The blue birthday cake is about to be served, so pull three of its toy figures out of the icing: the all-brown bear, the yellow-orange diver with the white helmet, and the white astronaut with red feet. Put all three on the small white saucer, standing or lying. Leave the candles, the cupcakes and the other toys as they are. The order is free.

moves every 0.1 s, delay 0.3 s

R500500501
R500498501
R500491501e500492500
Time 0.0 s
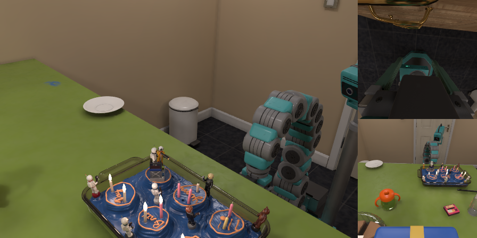C528 R559673429500600500432500573080e600601473

R499484501e499484500
R499478500e499479500
R500474500e500478500
R500475501e500478500
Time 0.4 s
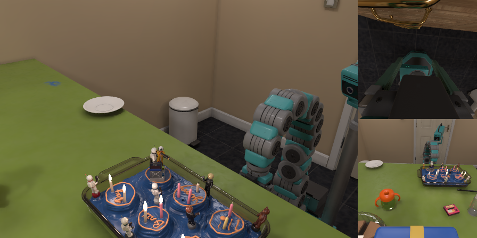C528 R559669429500600500432500573080e600598473

R500479501e500479500
R500479501e500479500
R500478501e500479500
R499480501e500480500
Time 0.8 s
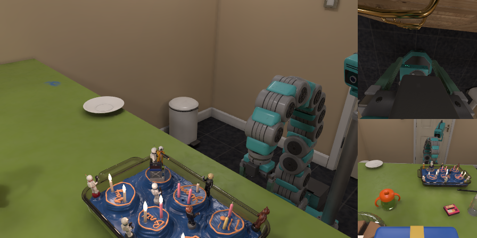C528 R560658429500600500431500573080e600588473

R499481501e500480500
R500481501e500480500
R500484501e500481500
R500491501e500487500
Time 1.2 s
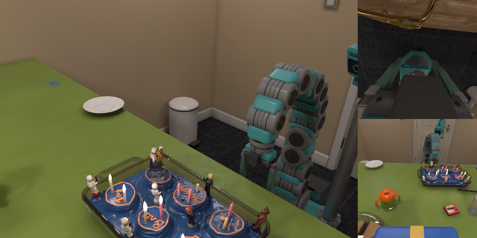C528 R559649429500600500432500573080e600579473

hold
hold
hold
hold
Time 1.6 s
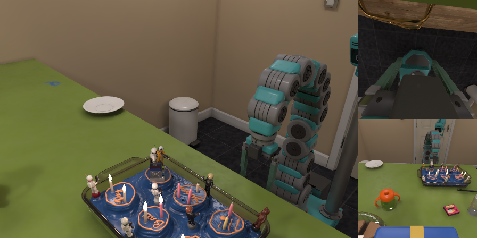C528 R560645429500600500431500573080e600574473

R498497501499499500460
R491487501496496502460
R485476502492492505460
R482470503490489506460
R481468504490488507500
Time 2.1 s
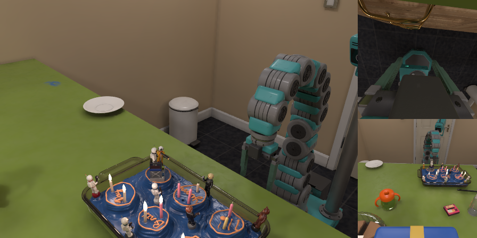C528 R559644429500600499430501572080e599573475

R479466504489488507500
R479465504489488507500
R478467503489488507500
R477468501489488507500
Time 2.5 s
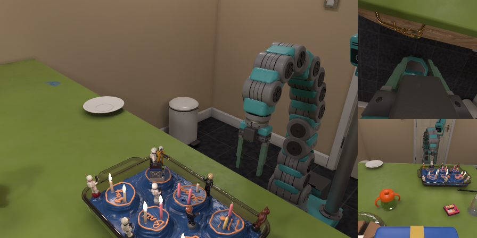C528 R551631430492598484420503559045e597571486

R475470499488488507500
R472474498488489507500
R470477496488489507500
R468480495488489506500
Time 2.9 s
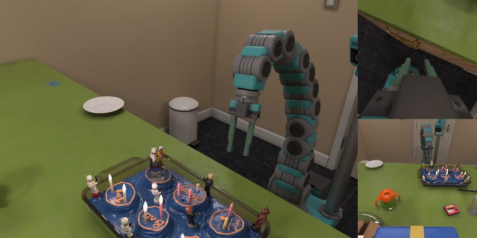C528 R541617431488593466410504543037e590570495

R465484493487490506500
R463486491486490506500
R462488489486490506500
R459490488485491506500
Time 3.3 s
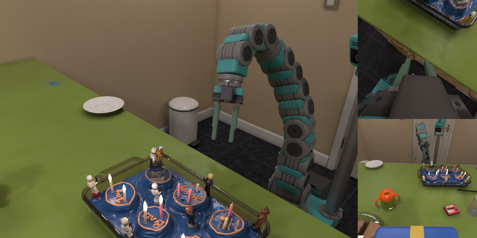C528 R528607429487584448404502527037e579574499

R458493486485491505500
R458494486485491505500
R464495487487493505500
R472496489490494504500
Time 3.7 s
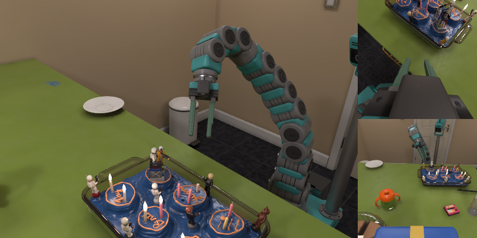C528 R511603424491571430401499512037e562581499

R476495491491495503500e471521480
R476496491491496502500e470522481
R479496493492496502500e470520487
R485496494494496503500e477513496
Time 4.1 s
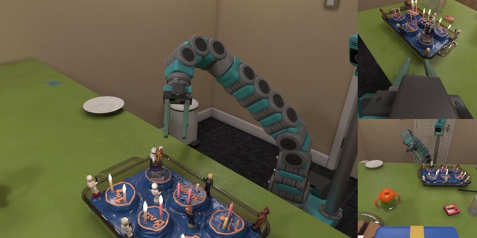C528 R497601419496558418400495501037e548591490

R493498499e489506501
R499498500
R502497500499500500500
hold
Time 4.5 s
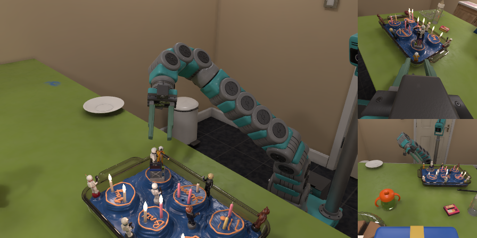C528 R488601417500550413400492496037e538597487

R502501496
R505506489
R506509483
R505510482
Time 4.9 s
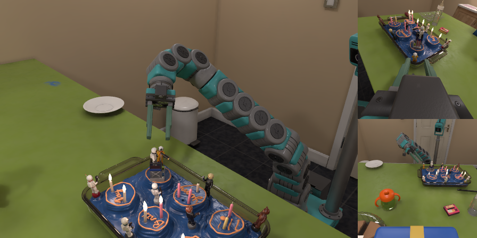C528 R488600417500549413400492496037e539597487

R501509485
R500508488
R499505492
R501502497
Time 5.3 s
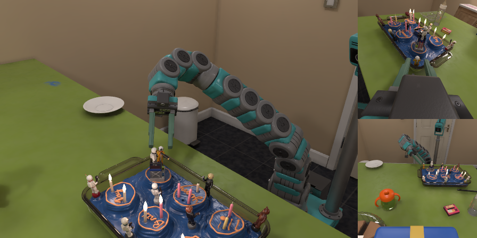C528 R491604409500549413400492495037e543595487

hold
hold
hold
hold
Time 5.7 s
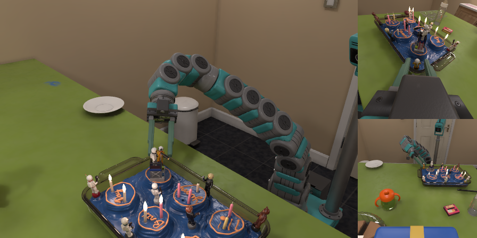C528 R490606406500549413400492496037e543595487

hold
R501498501
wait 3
R501499501500500500463
hold
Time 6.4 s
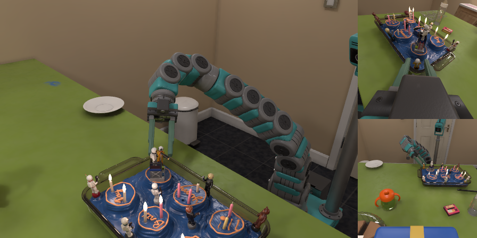C528 R490606407500549413400492496037e543594487

hold
hold
hold
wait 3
R501496501
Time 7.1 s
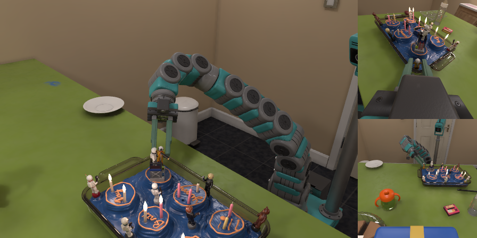C528 R490606407500549413400492496022e543594487

R502490501
R502483502
R502476504e493499490
R503478503e493499493
R502487503e495501496
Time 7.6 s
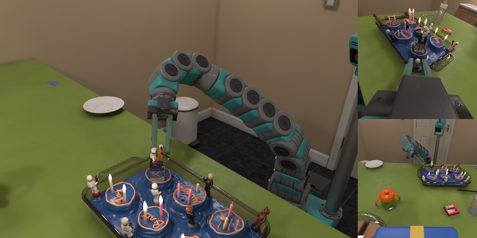C528 R491603407500549413400492496022e542594485

Re498502498
hold
R501499500
R501499500
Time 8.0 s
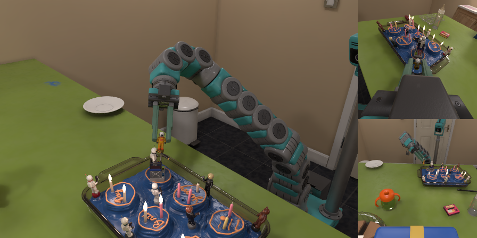C528 R491596408500549413400492496022e540594483

R497499506500503500500
R490498517500508499500e512489519
R484498527500513499500e516485528
R477498534501517499500e517486528
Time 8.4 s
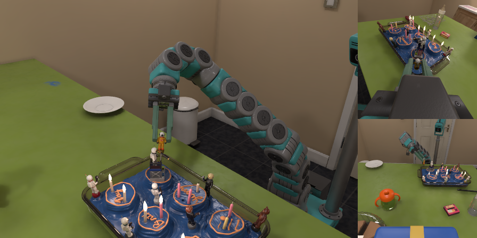C528 R491597408499549413400492496022e541594484

R474498537501518498500e516489524
R474499537501519498500e514490520
R474498538500519499500
R475497539501519499500
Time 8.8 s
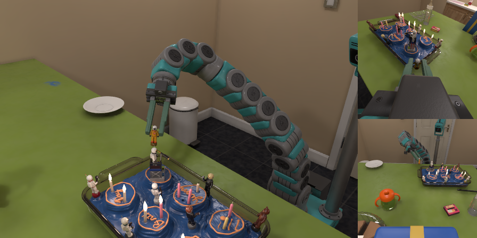C528 R483596420483550415401494516022e547588495

R475497540501519498500
R475500540501519498500
R476500541501519498500
R476499542501519498500
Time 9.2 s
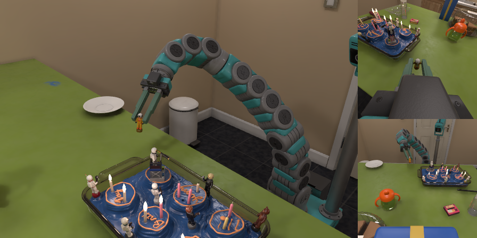C528 R472595436462551423409497542022e552585502

R476500542501519498500
R476501542501519499500
R476501543501519499500
R476501544501519498500
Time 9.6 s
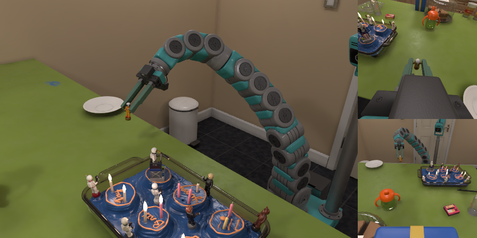C528 R461596454445554436424500565022e554584505

R476502544501519498500
R476502544501519499500
R476503543501519499500
R476505542501519498500
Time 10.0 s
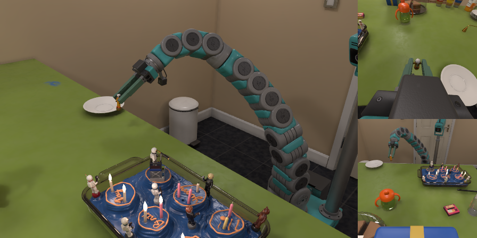C528 R450597473431557454445501584022e552584505

R475507542501519498500
R475507542501519499500
R475510536501518499500
R474513528501515499500
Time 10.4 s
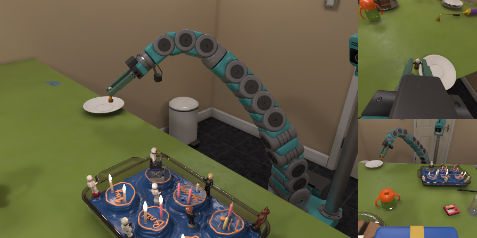C528 R439599491423559475470501595022e545586503

R476516518501512499500
R481516508500508500500
R489511501500504501500
R497504500
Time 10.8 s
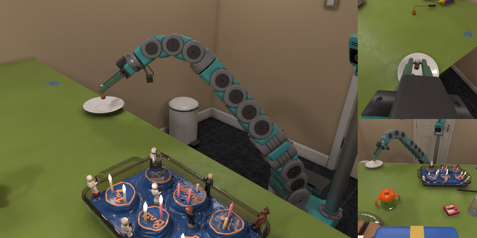C528 R428604506422562494493501600022e532594499

R500500499
hold
hold
hold
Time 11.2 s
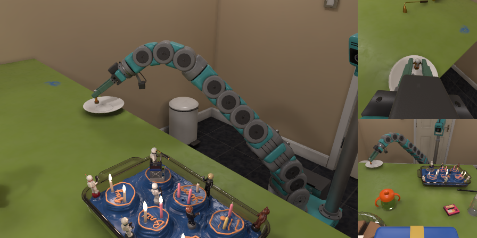C528 R424608507421561499499501600022e531595499

hold
R502499499
hold
hold
hold
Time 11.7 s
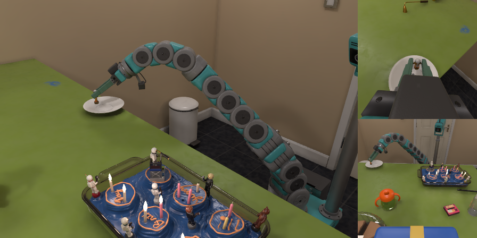C528 R423609507421561499499500600022e531595499

R501499500
R502501500
R502504500
R503504500
R502503499500500500500
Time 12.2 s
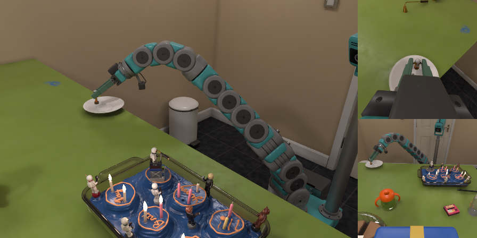C528 R423609506421561499499500600022e532595499

R502502499
R502503499
R502503500
R502504500
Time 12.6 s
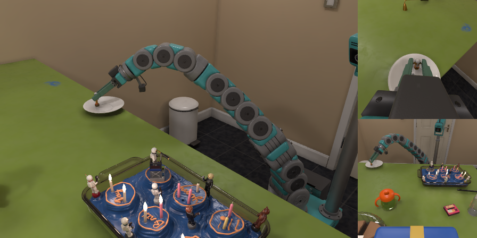C528 R424611506421562499499500600022e534594500

R501505500
R501499500
hold
hold
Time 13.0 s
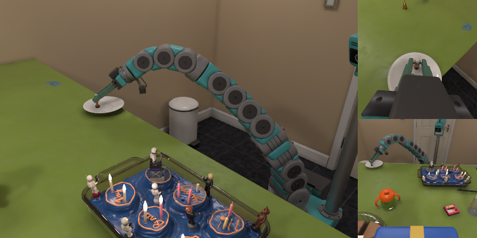C528 R424612506420561499499500600022e536593501

hold
hold
hold
R501499500500500500514
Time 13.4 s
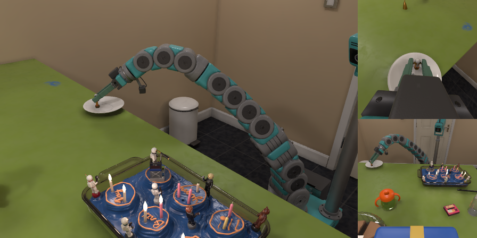C528 R424612506421561499499500600022e535593500

hold
hold
hold
hold
hold
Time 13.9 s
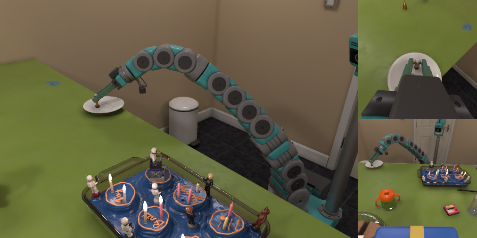C528 R424612506421562499499500600027e535593500

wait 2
R512491500
R523483499
R534477494501498501500
R538477485501495501500
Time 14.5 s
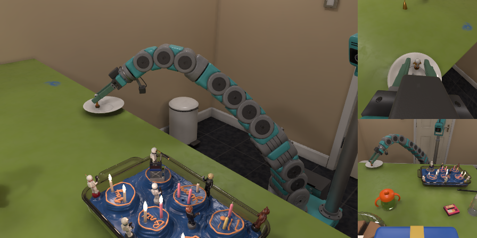C528 R425612506421562499499500600036e537592500

R539485472501491501500
R537493462502487502500
R536495458502485502500
R537497457502485502500
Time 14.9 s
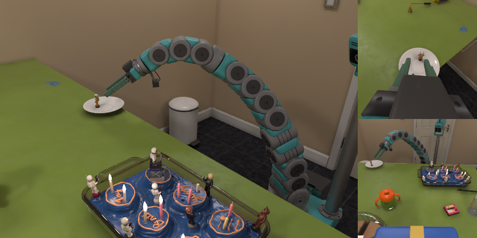C528 R440604499420560495492498600036e554582503

R535496457501485502500
R535497457501485502500
R534497457502485502500
R535496456502484503500
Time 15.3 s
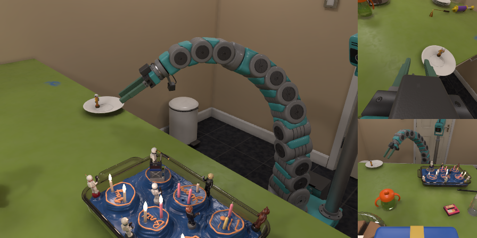C528 R456602481420556480472494596036e571578504

R535497456502484502500
R535499457502485502500
R535498456502485502500
R535500455502484502500
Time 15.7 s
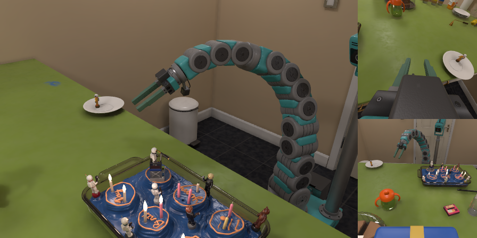C528 R471601463423553465452489587036e581577506

R534499455502484503500
R534497455502485503500
R535497455502485503500
R535499456502484502500
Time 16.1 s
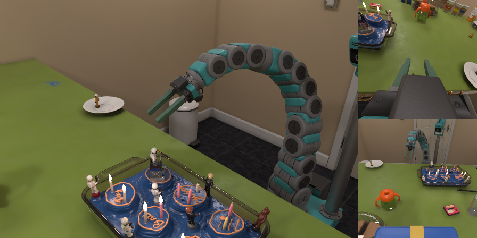C528 R486601444430551451435483574036e588577506

R535499456502484502500
R535498455502485503500
R536498454501485503500
R535498455501484503500
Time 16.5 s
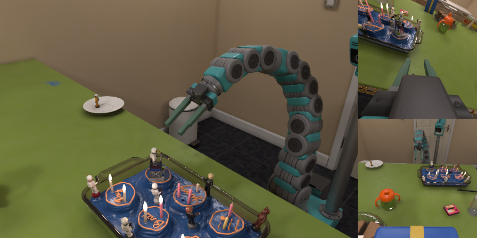C528 R501601425440551438422478558036e591577504

R534498456502484503500
R533498456502485503500
R532498455502485503500
R530497455502485503500
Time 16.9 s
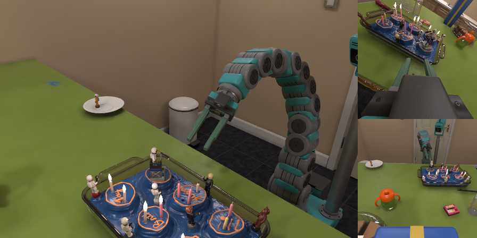C528 R517600406452550428412472539036e591576500

R530497455501485503500
R530498455501485503500
R529499456501485503500
R528499459501486503500
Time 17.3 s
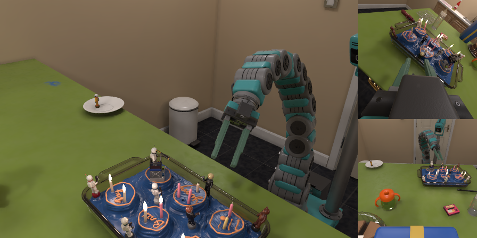C528 R530599386466551421408466519036e588576491

R524500466501489502500
R517500474501491502500
R509498487
R503498497
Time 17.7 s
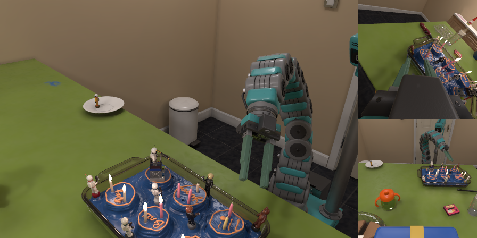C528 R542599368480552417407463499036e584576479

hold
hold
hold
hold
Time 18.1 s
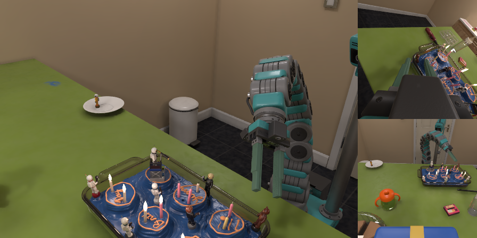C528 R545599364482552417408462495036e583577476

R499499502
R498499503
hold
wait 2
R498503493
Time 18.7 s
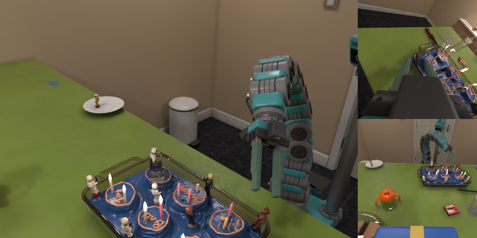C528 R544599365482552417408462495036e583577477

R497508484
R498511481
R498510483
R498508488
R498506492
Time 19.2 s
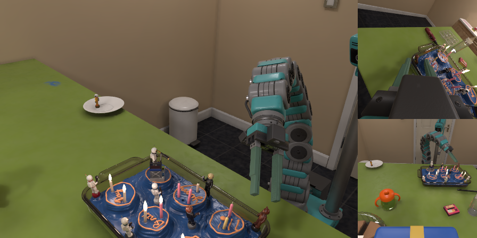C528 R543602360483552417408462495036e582578472

R498502497
R499500500
hold
hold
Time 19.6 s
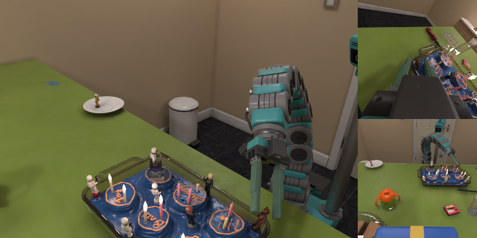C528 R543605355483552417408462495036e580579467

R500498501500499500464
hold
hold
R500499502
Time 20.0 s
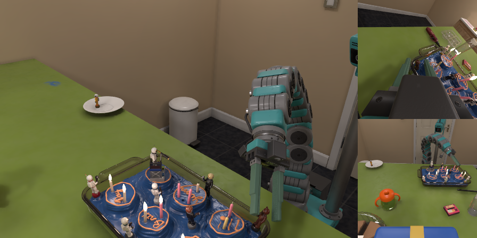C528 R543605354483552417408462495036e580579467

hold
hold
hold
hold
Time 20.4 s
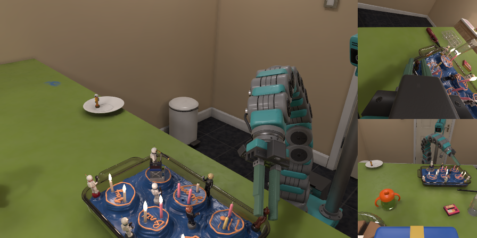C528 R543605354483552416408462494012e580579467

R500498502
R503493502
R506486503
R509480504
R509477504
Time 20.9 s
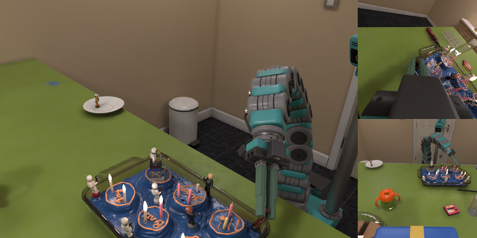C528 R543605355483552417408462494011e580579467

R506483503
hold
hold
hold
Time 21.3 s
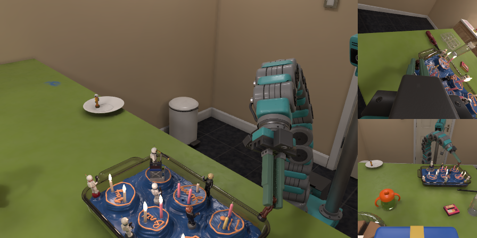C528 R546596356483552417408462494011e583576467

R494498517499505499500
R487496535498509498500
R482493547498512497500
R478494550499513497500
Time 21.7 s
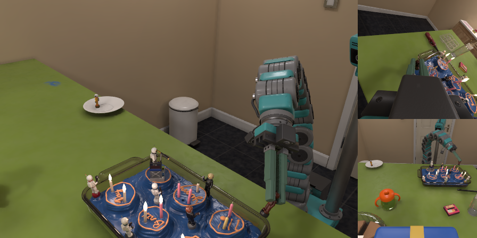C528 R546597356483552417408462495011e584576469

R476497551499514497500
R473498550499514496500
R471499549499514496500
R469500549499514497500
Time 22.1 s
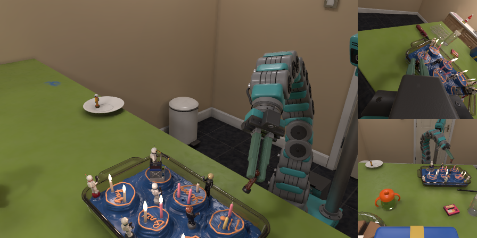C528 R538595376469550419407465514011e589574486

R467500547499514497500
R466500545498514497500
R465500544498515497500
R464499545498515497500
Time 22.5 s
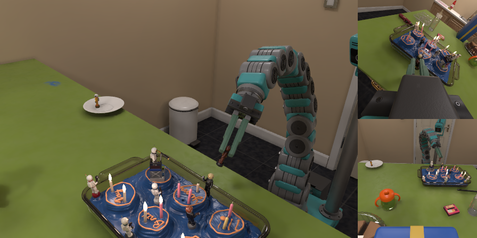C528 R525595397456550425410471533011e593575497

R464500545499514497500
R463502545499514497500
R464503544498514497500
R464503544498514497500
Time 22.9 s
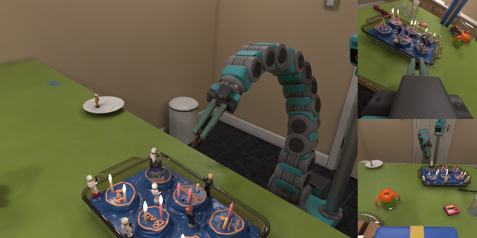C528 R510595416444550434418477552011e593575503

R464502544498514497500
R464501544498514497500
R463502544498515497500
R463502543499515497500
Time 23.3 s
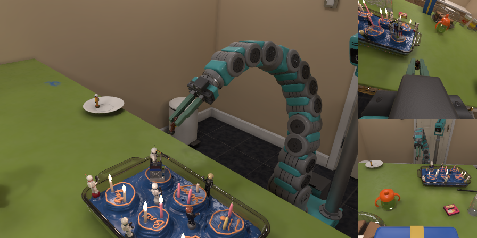C528 R494596436434551445429482568011e590576506

R463501543499514497500
R462500543498514498500
R462503543498514498500
R464502544498515498500
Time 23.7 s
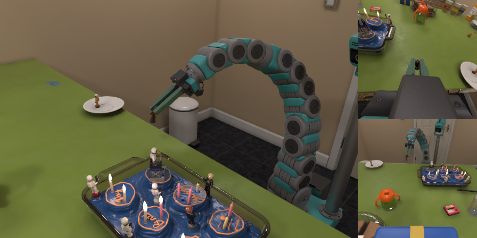C528 R479597455427554458444488582011e583576506

R465501544498515497500
R464503543498514497500
R464502544499514498500
R465504545499515498500
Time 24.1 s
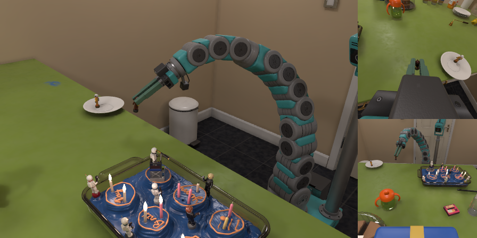C528 R463598474422556471461493592011e573577506

R465503545498515498500
R464506543498514498500
R465511533499512499500
R469515521500510499500
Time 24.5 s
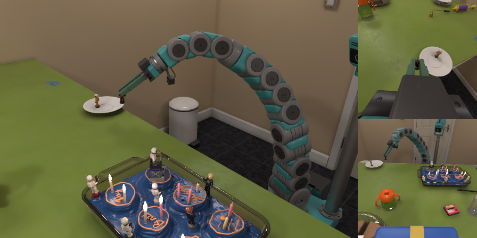C528 R448599493421559486481497598011e558581504

R476516510500507499500
R484512503500504500500
R492508499
R499501499500501501500
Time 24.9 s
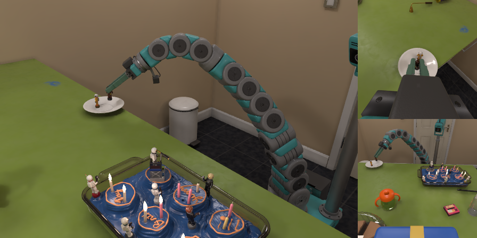C528 R434605506422562497496500600011e542588501

R501499499
hold
hold
hold
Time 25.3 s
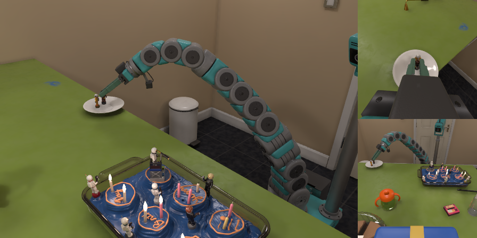C528 R431608506421562499499500600011e541589500

R503498499
hold
R503498499
hold
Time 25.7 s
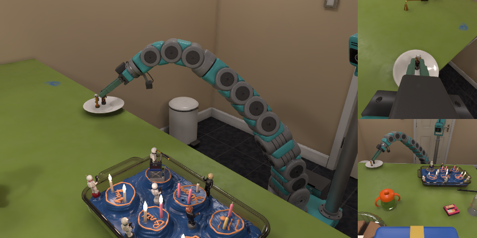C528 R430608506421562499499500600011e541589500

hold
hold
R501500500
R501502500
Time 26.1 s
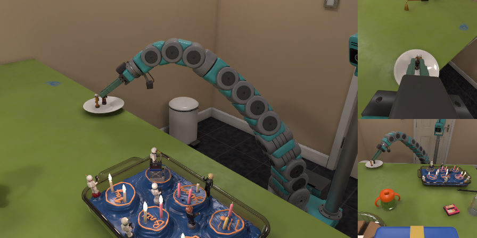C528 R431608505421562499499500600011e542589500

R501503500
R501503501
R501504500
R501505500
R502505500
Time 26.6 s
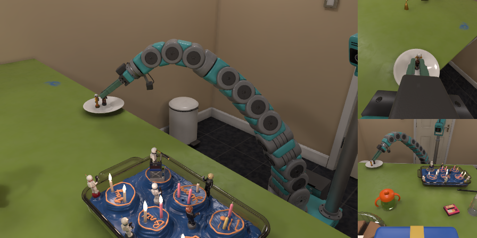C528 R431609505421562499499500600011e542589501

R502503500
R501499500
R502499500
hold
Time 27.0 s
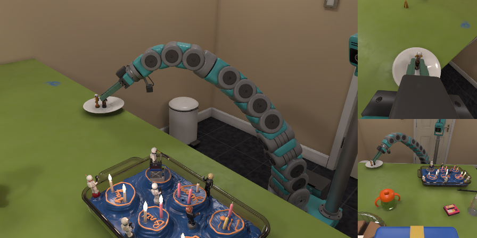C528 R431611505421561499499500600011e543589502

hold
hold
hold
R501499500500500500525
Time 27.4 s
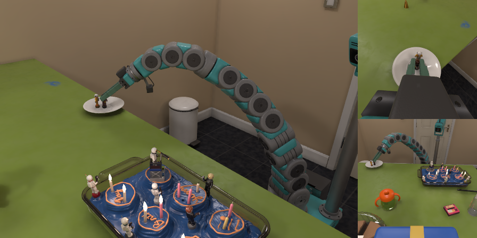C528 R431611505421562499499500600011e543589502

hold
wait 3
R502498500
hold
hold
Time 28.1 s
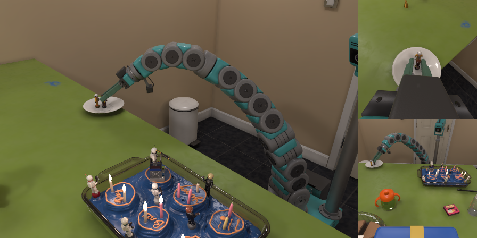C528 R431611505421562499499500600028e543589502

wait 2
R511491500
R522483499500499500500
R530477490500497501500
R530479477500493501500
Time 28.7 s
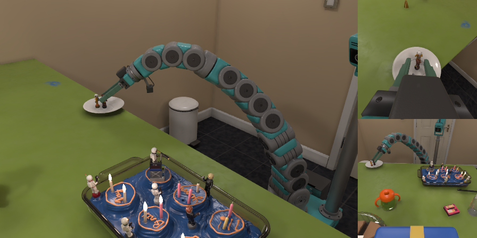C528 R432610505421562499499500600036e545588502

R522487462499489502500
R512494452499486503500
R507500446499484503500
R508498445498484504500
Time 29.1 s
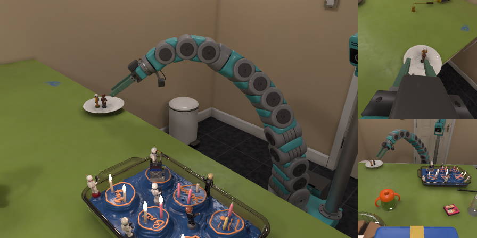C528 R444602496420559492490500599036e557581503

R509497446498484505500
R507498445499483505500
R505498444499483504500
R506498444499484504500
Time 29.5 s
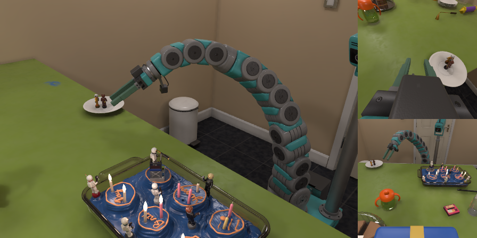C528 R447602473421554473467500595036e560581501

R507499446499484504500
R508499446498484504500
R509498445498484505500
R510498445499484505500
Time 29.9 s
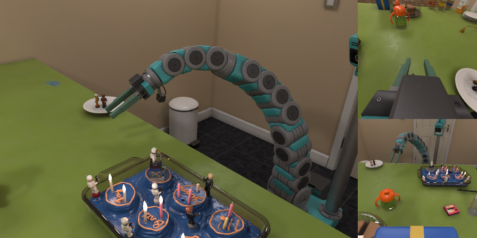C528 R450602449427550454446498584036e557584497

R510498446499484504500
R510497447498484504500
R510496447498484505500
R510498447498484505500
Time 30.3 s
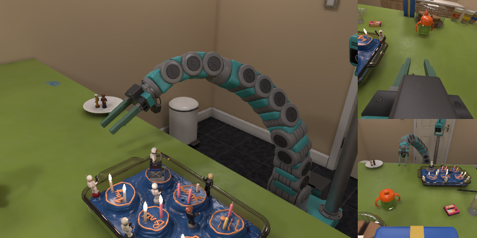C528 R453601424437545437427496569036e552587490

R510499447499485505500
R509498452499486504500
R507499460498488503500
R505500470498491503500
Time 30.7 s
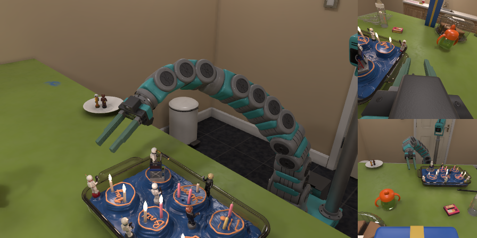C528 R457601401451540422414491550036e544593478

R503499484
hold
hold
hold
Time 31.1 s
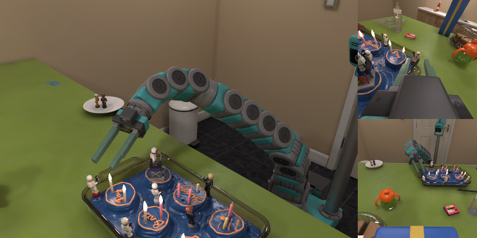C528 R459601387461538416408489538036e539599467

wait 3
R500499502
hold
hold
R500499501500499500500
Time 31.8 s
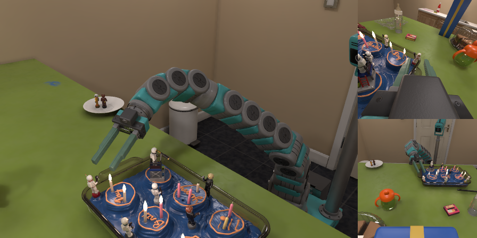C528 R459601388461537416408489538036e539599467

hold
R499502496
R496506487
R492509481
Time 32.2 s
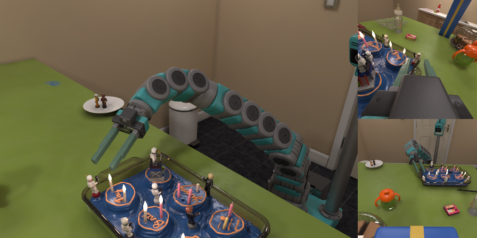C528 R459600388461537416408489538036e538600467

R491509480500500501500
R493505485
R496505488
R497501493
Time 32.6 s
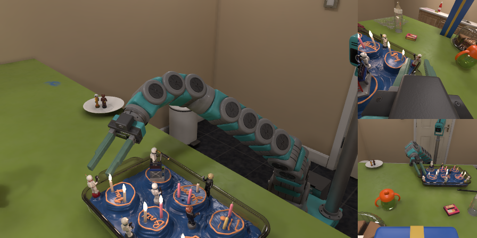C528 R456603382461537416408489537036e534605459

R499499498
hold
hold
hold
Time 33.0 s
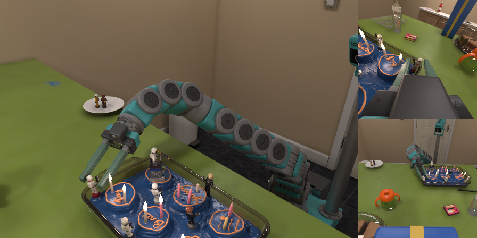C528 R454605377461537416408488537036e533608455

R500499501500500500464
hold
hold
hold
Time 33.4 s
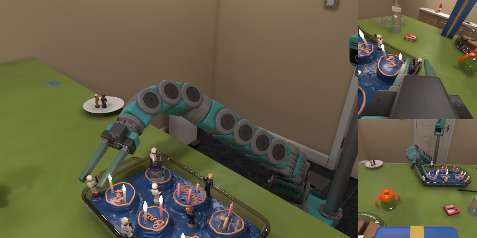C528 R455605377461537416408488537036e533608455

hold
hold
hold
hold
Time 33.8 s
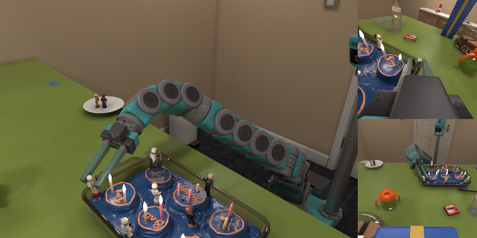C528 R454605377461537416408488537022e532608455

R500496501
R498491502
R497488502
R496486502
R496483503
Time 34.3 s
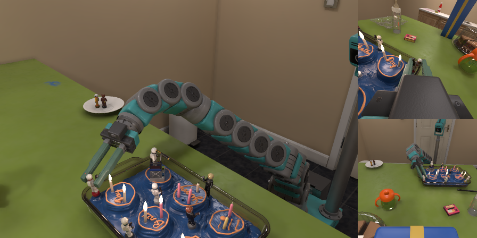C528 R454604378461537416408488537022e531608454

R497489503
R499495502
hold
R501498501
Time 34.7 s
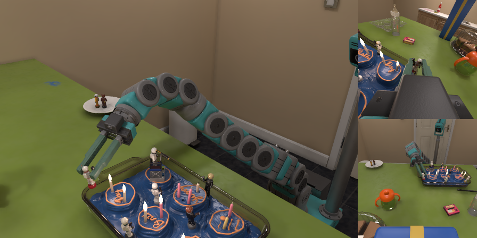C528 R452599378461538416408488538022e525608456

hold
R500498506500501500500
R498498516500504501500
R498499524501506501500
R498501528502507501500e518494504
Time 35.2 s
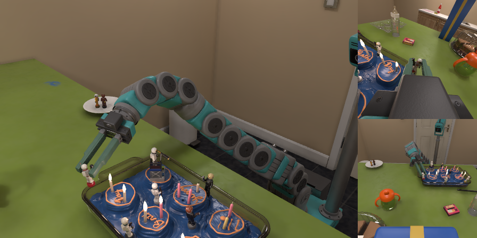C528 R452598378461537416408488537022e525608457

R495502536503508501500e516498504
R494501542503510501500e514503501
R492503546503512501500e515504500
R491503550503513501500e511509499
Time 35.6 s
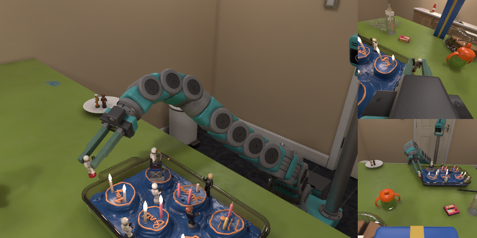C528 R451598389454537419411487545022e533606459

R491503554503513502500e503515497
R491503556503514502500
R492501556503514502500
R493499556503514501500e504502507
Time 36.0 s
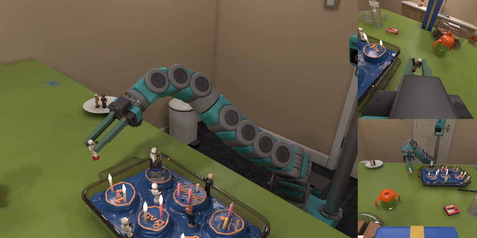C528 R447599410440539430421484558022e537611459

R493498556503513502500e509495508
R496497558503513502500e513492508
R497499559503514502500e512494508
R498500558503514502500e510496508
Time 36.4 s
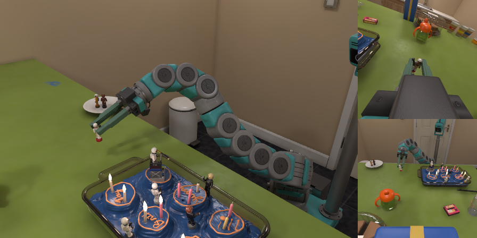C528 R444600433427540444434479572022e539613462

R499500558503514502500e509496507
R502498558503513502500e511492507
R503499559503513502500e511492508
R502500560503514502500e509494509
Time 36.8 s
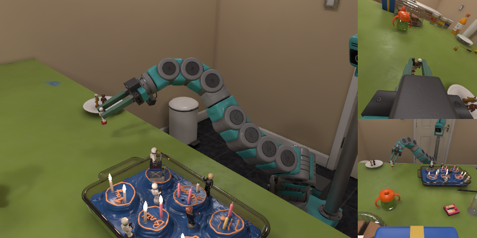C528 R442601458417539461449475582022e544611466

R502500559503514502500e507495510
R503499559503513502500e505496511
R499503552503512502500e502499509
R491509541503512502500e499503506
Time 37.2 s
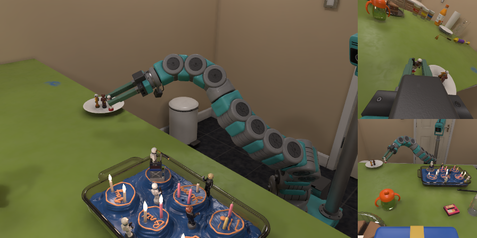C528 R443601483410538478466470589022e548608471

R486513527502509502500e497506504
R486514512501506501500e497506501
R490510503e499504499
R496503501
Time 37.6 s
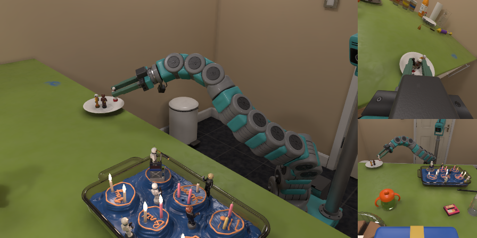C528 R440605503407537495481467592022e548608475

R501498502500501501500
hold
hold
R501499501
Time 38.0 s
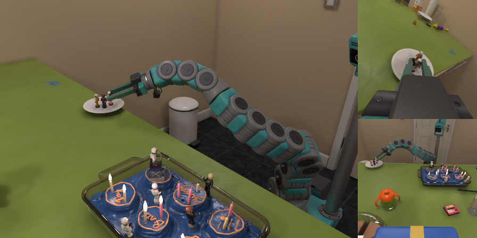C528 R437609505407537498485466593022e547609475

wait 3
R501500501
R501503501
R501504500e503499499
R501504500e505497500
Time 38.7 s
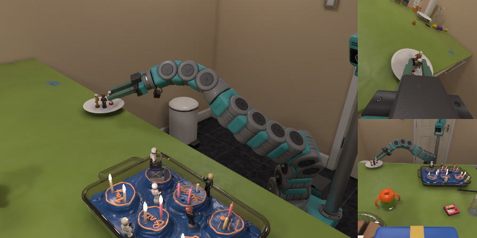C528 R437609505407537499485466593022e547609475

R501504501e503499499
R501503500e502500498
R501503500e503500498
R501504501e503500499
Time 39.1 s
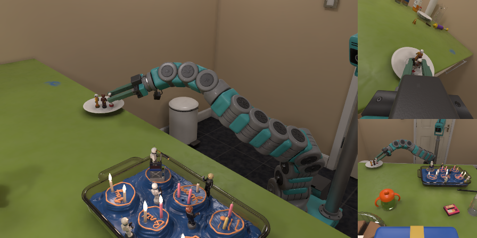C528 R437611505407537498485466593022e549609475

R501504501e502500499
R501499501e499500500
hold
hold
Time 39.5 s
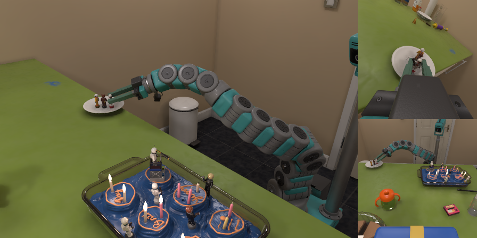C528 R437612505406535499486465593022e550609474

hold
hold
R501499500
R501499500500500500515
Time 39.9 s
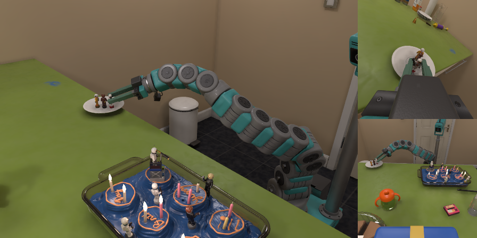C528 R437612505407536499485466593022e549609474

hold
hold
hold
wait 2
R504496501
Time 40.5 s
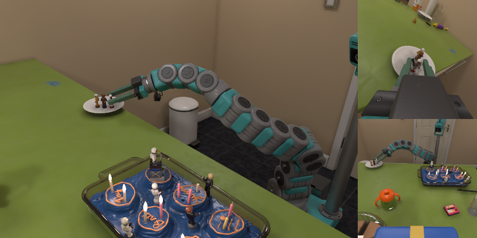C528 R437612505407537499485466593037e549609474

R511490501e508491498
R518483501e513486497
R524477501e515485494
R526475501e515485493
R526474500
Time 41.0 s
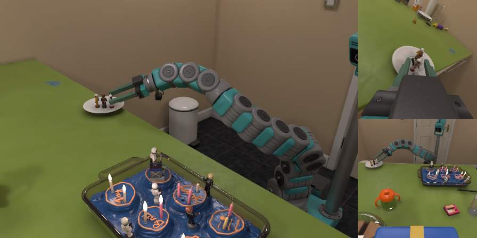C528 R440609505407536498485466593037e552606474

R521479500
R511488500
R503497500
hold
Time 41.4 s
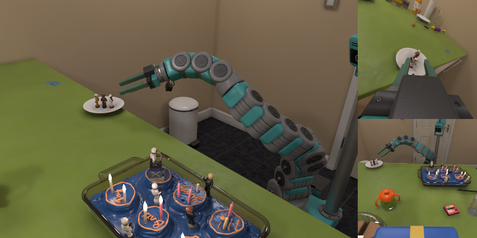C528 R451599505407536499486466593037e558600471

hold
R501499500
hold
hold
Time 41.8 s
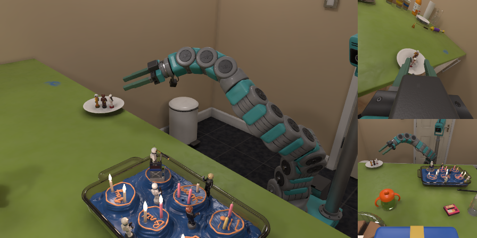C528 R452597505407536499485466593037e559599471

hold
hold
hold
hold
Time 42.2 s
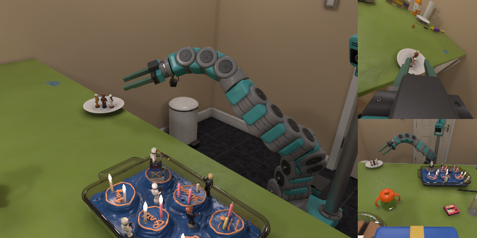C528 R452597505407537499485466593037e559599471

hold
hold
hold
hold
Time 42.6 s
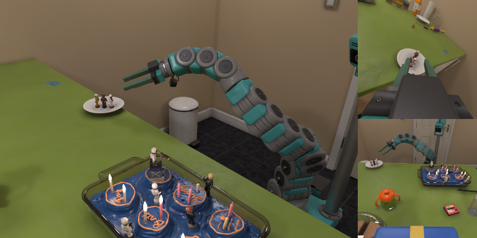C528 R452597505407537499485466593037e559599471

done
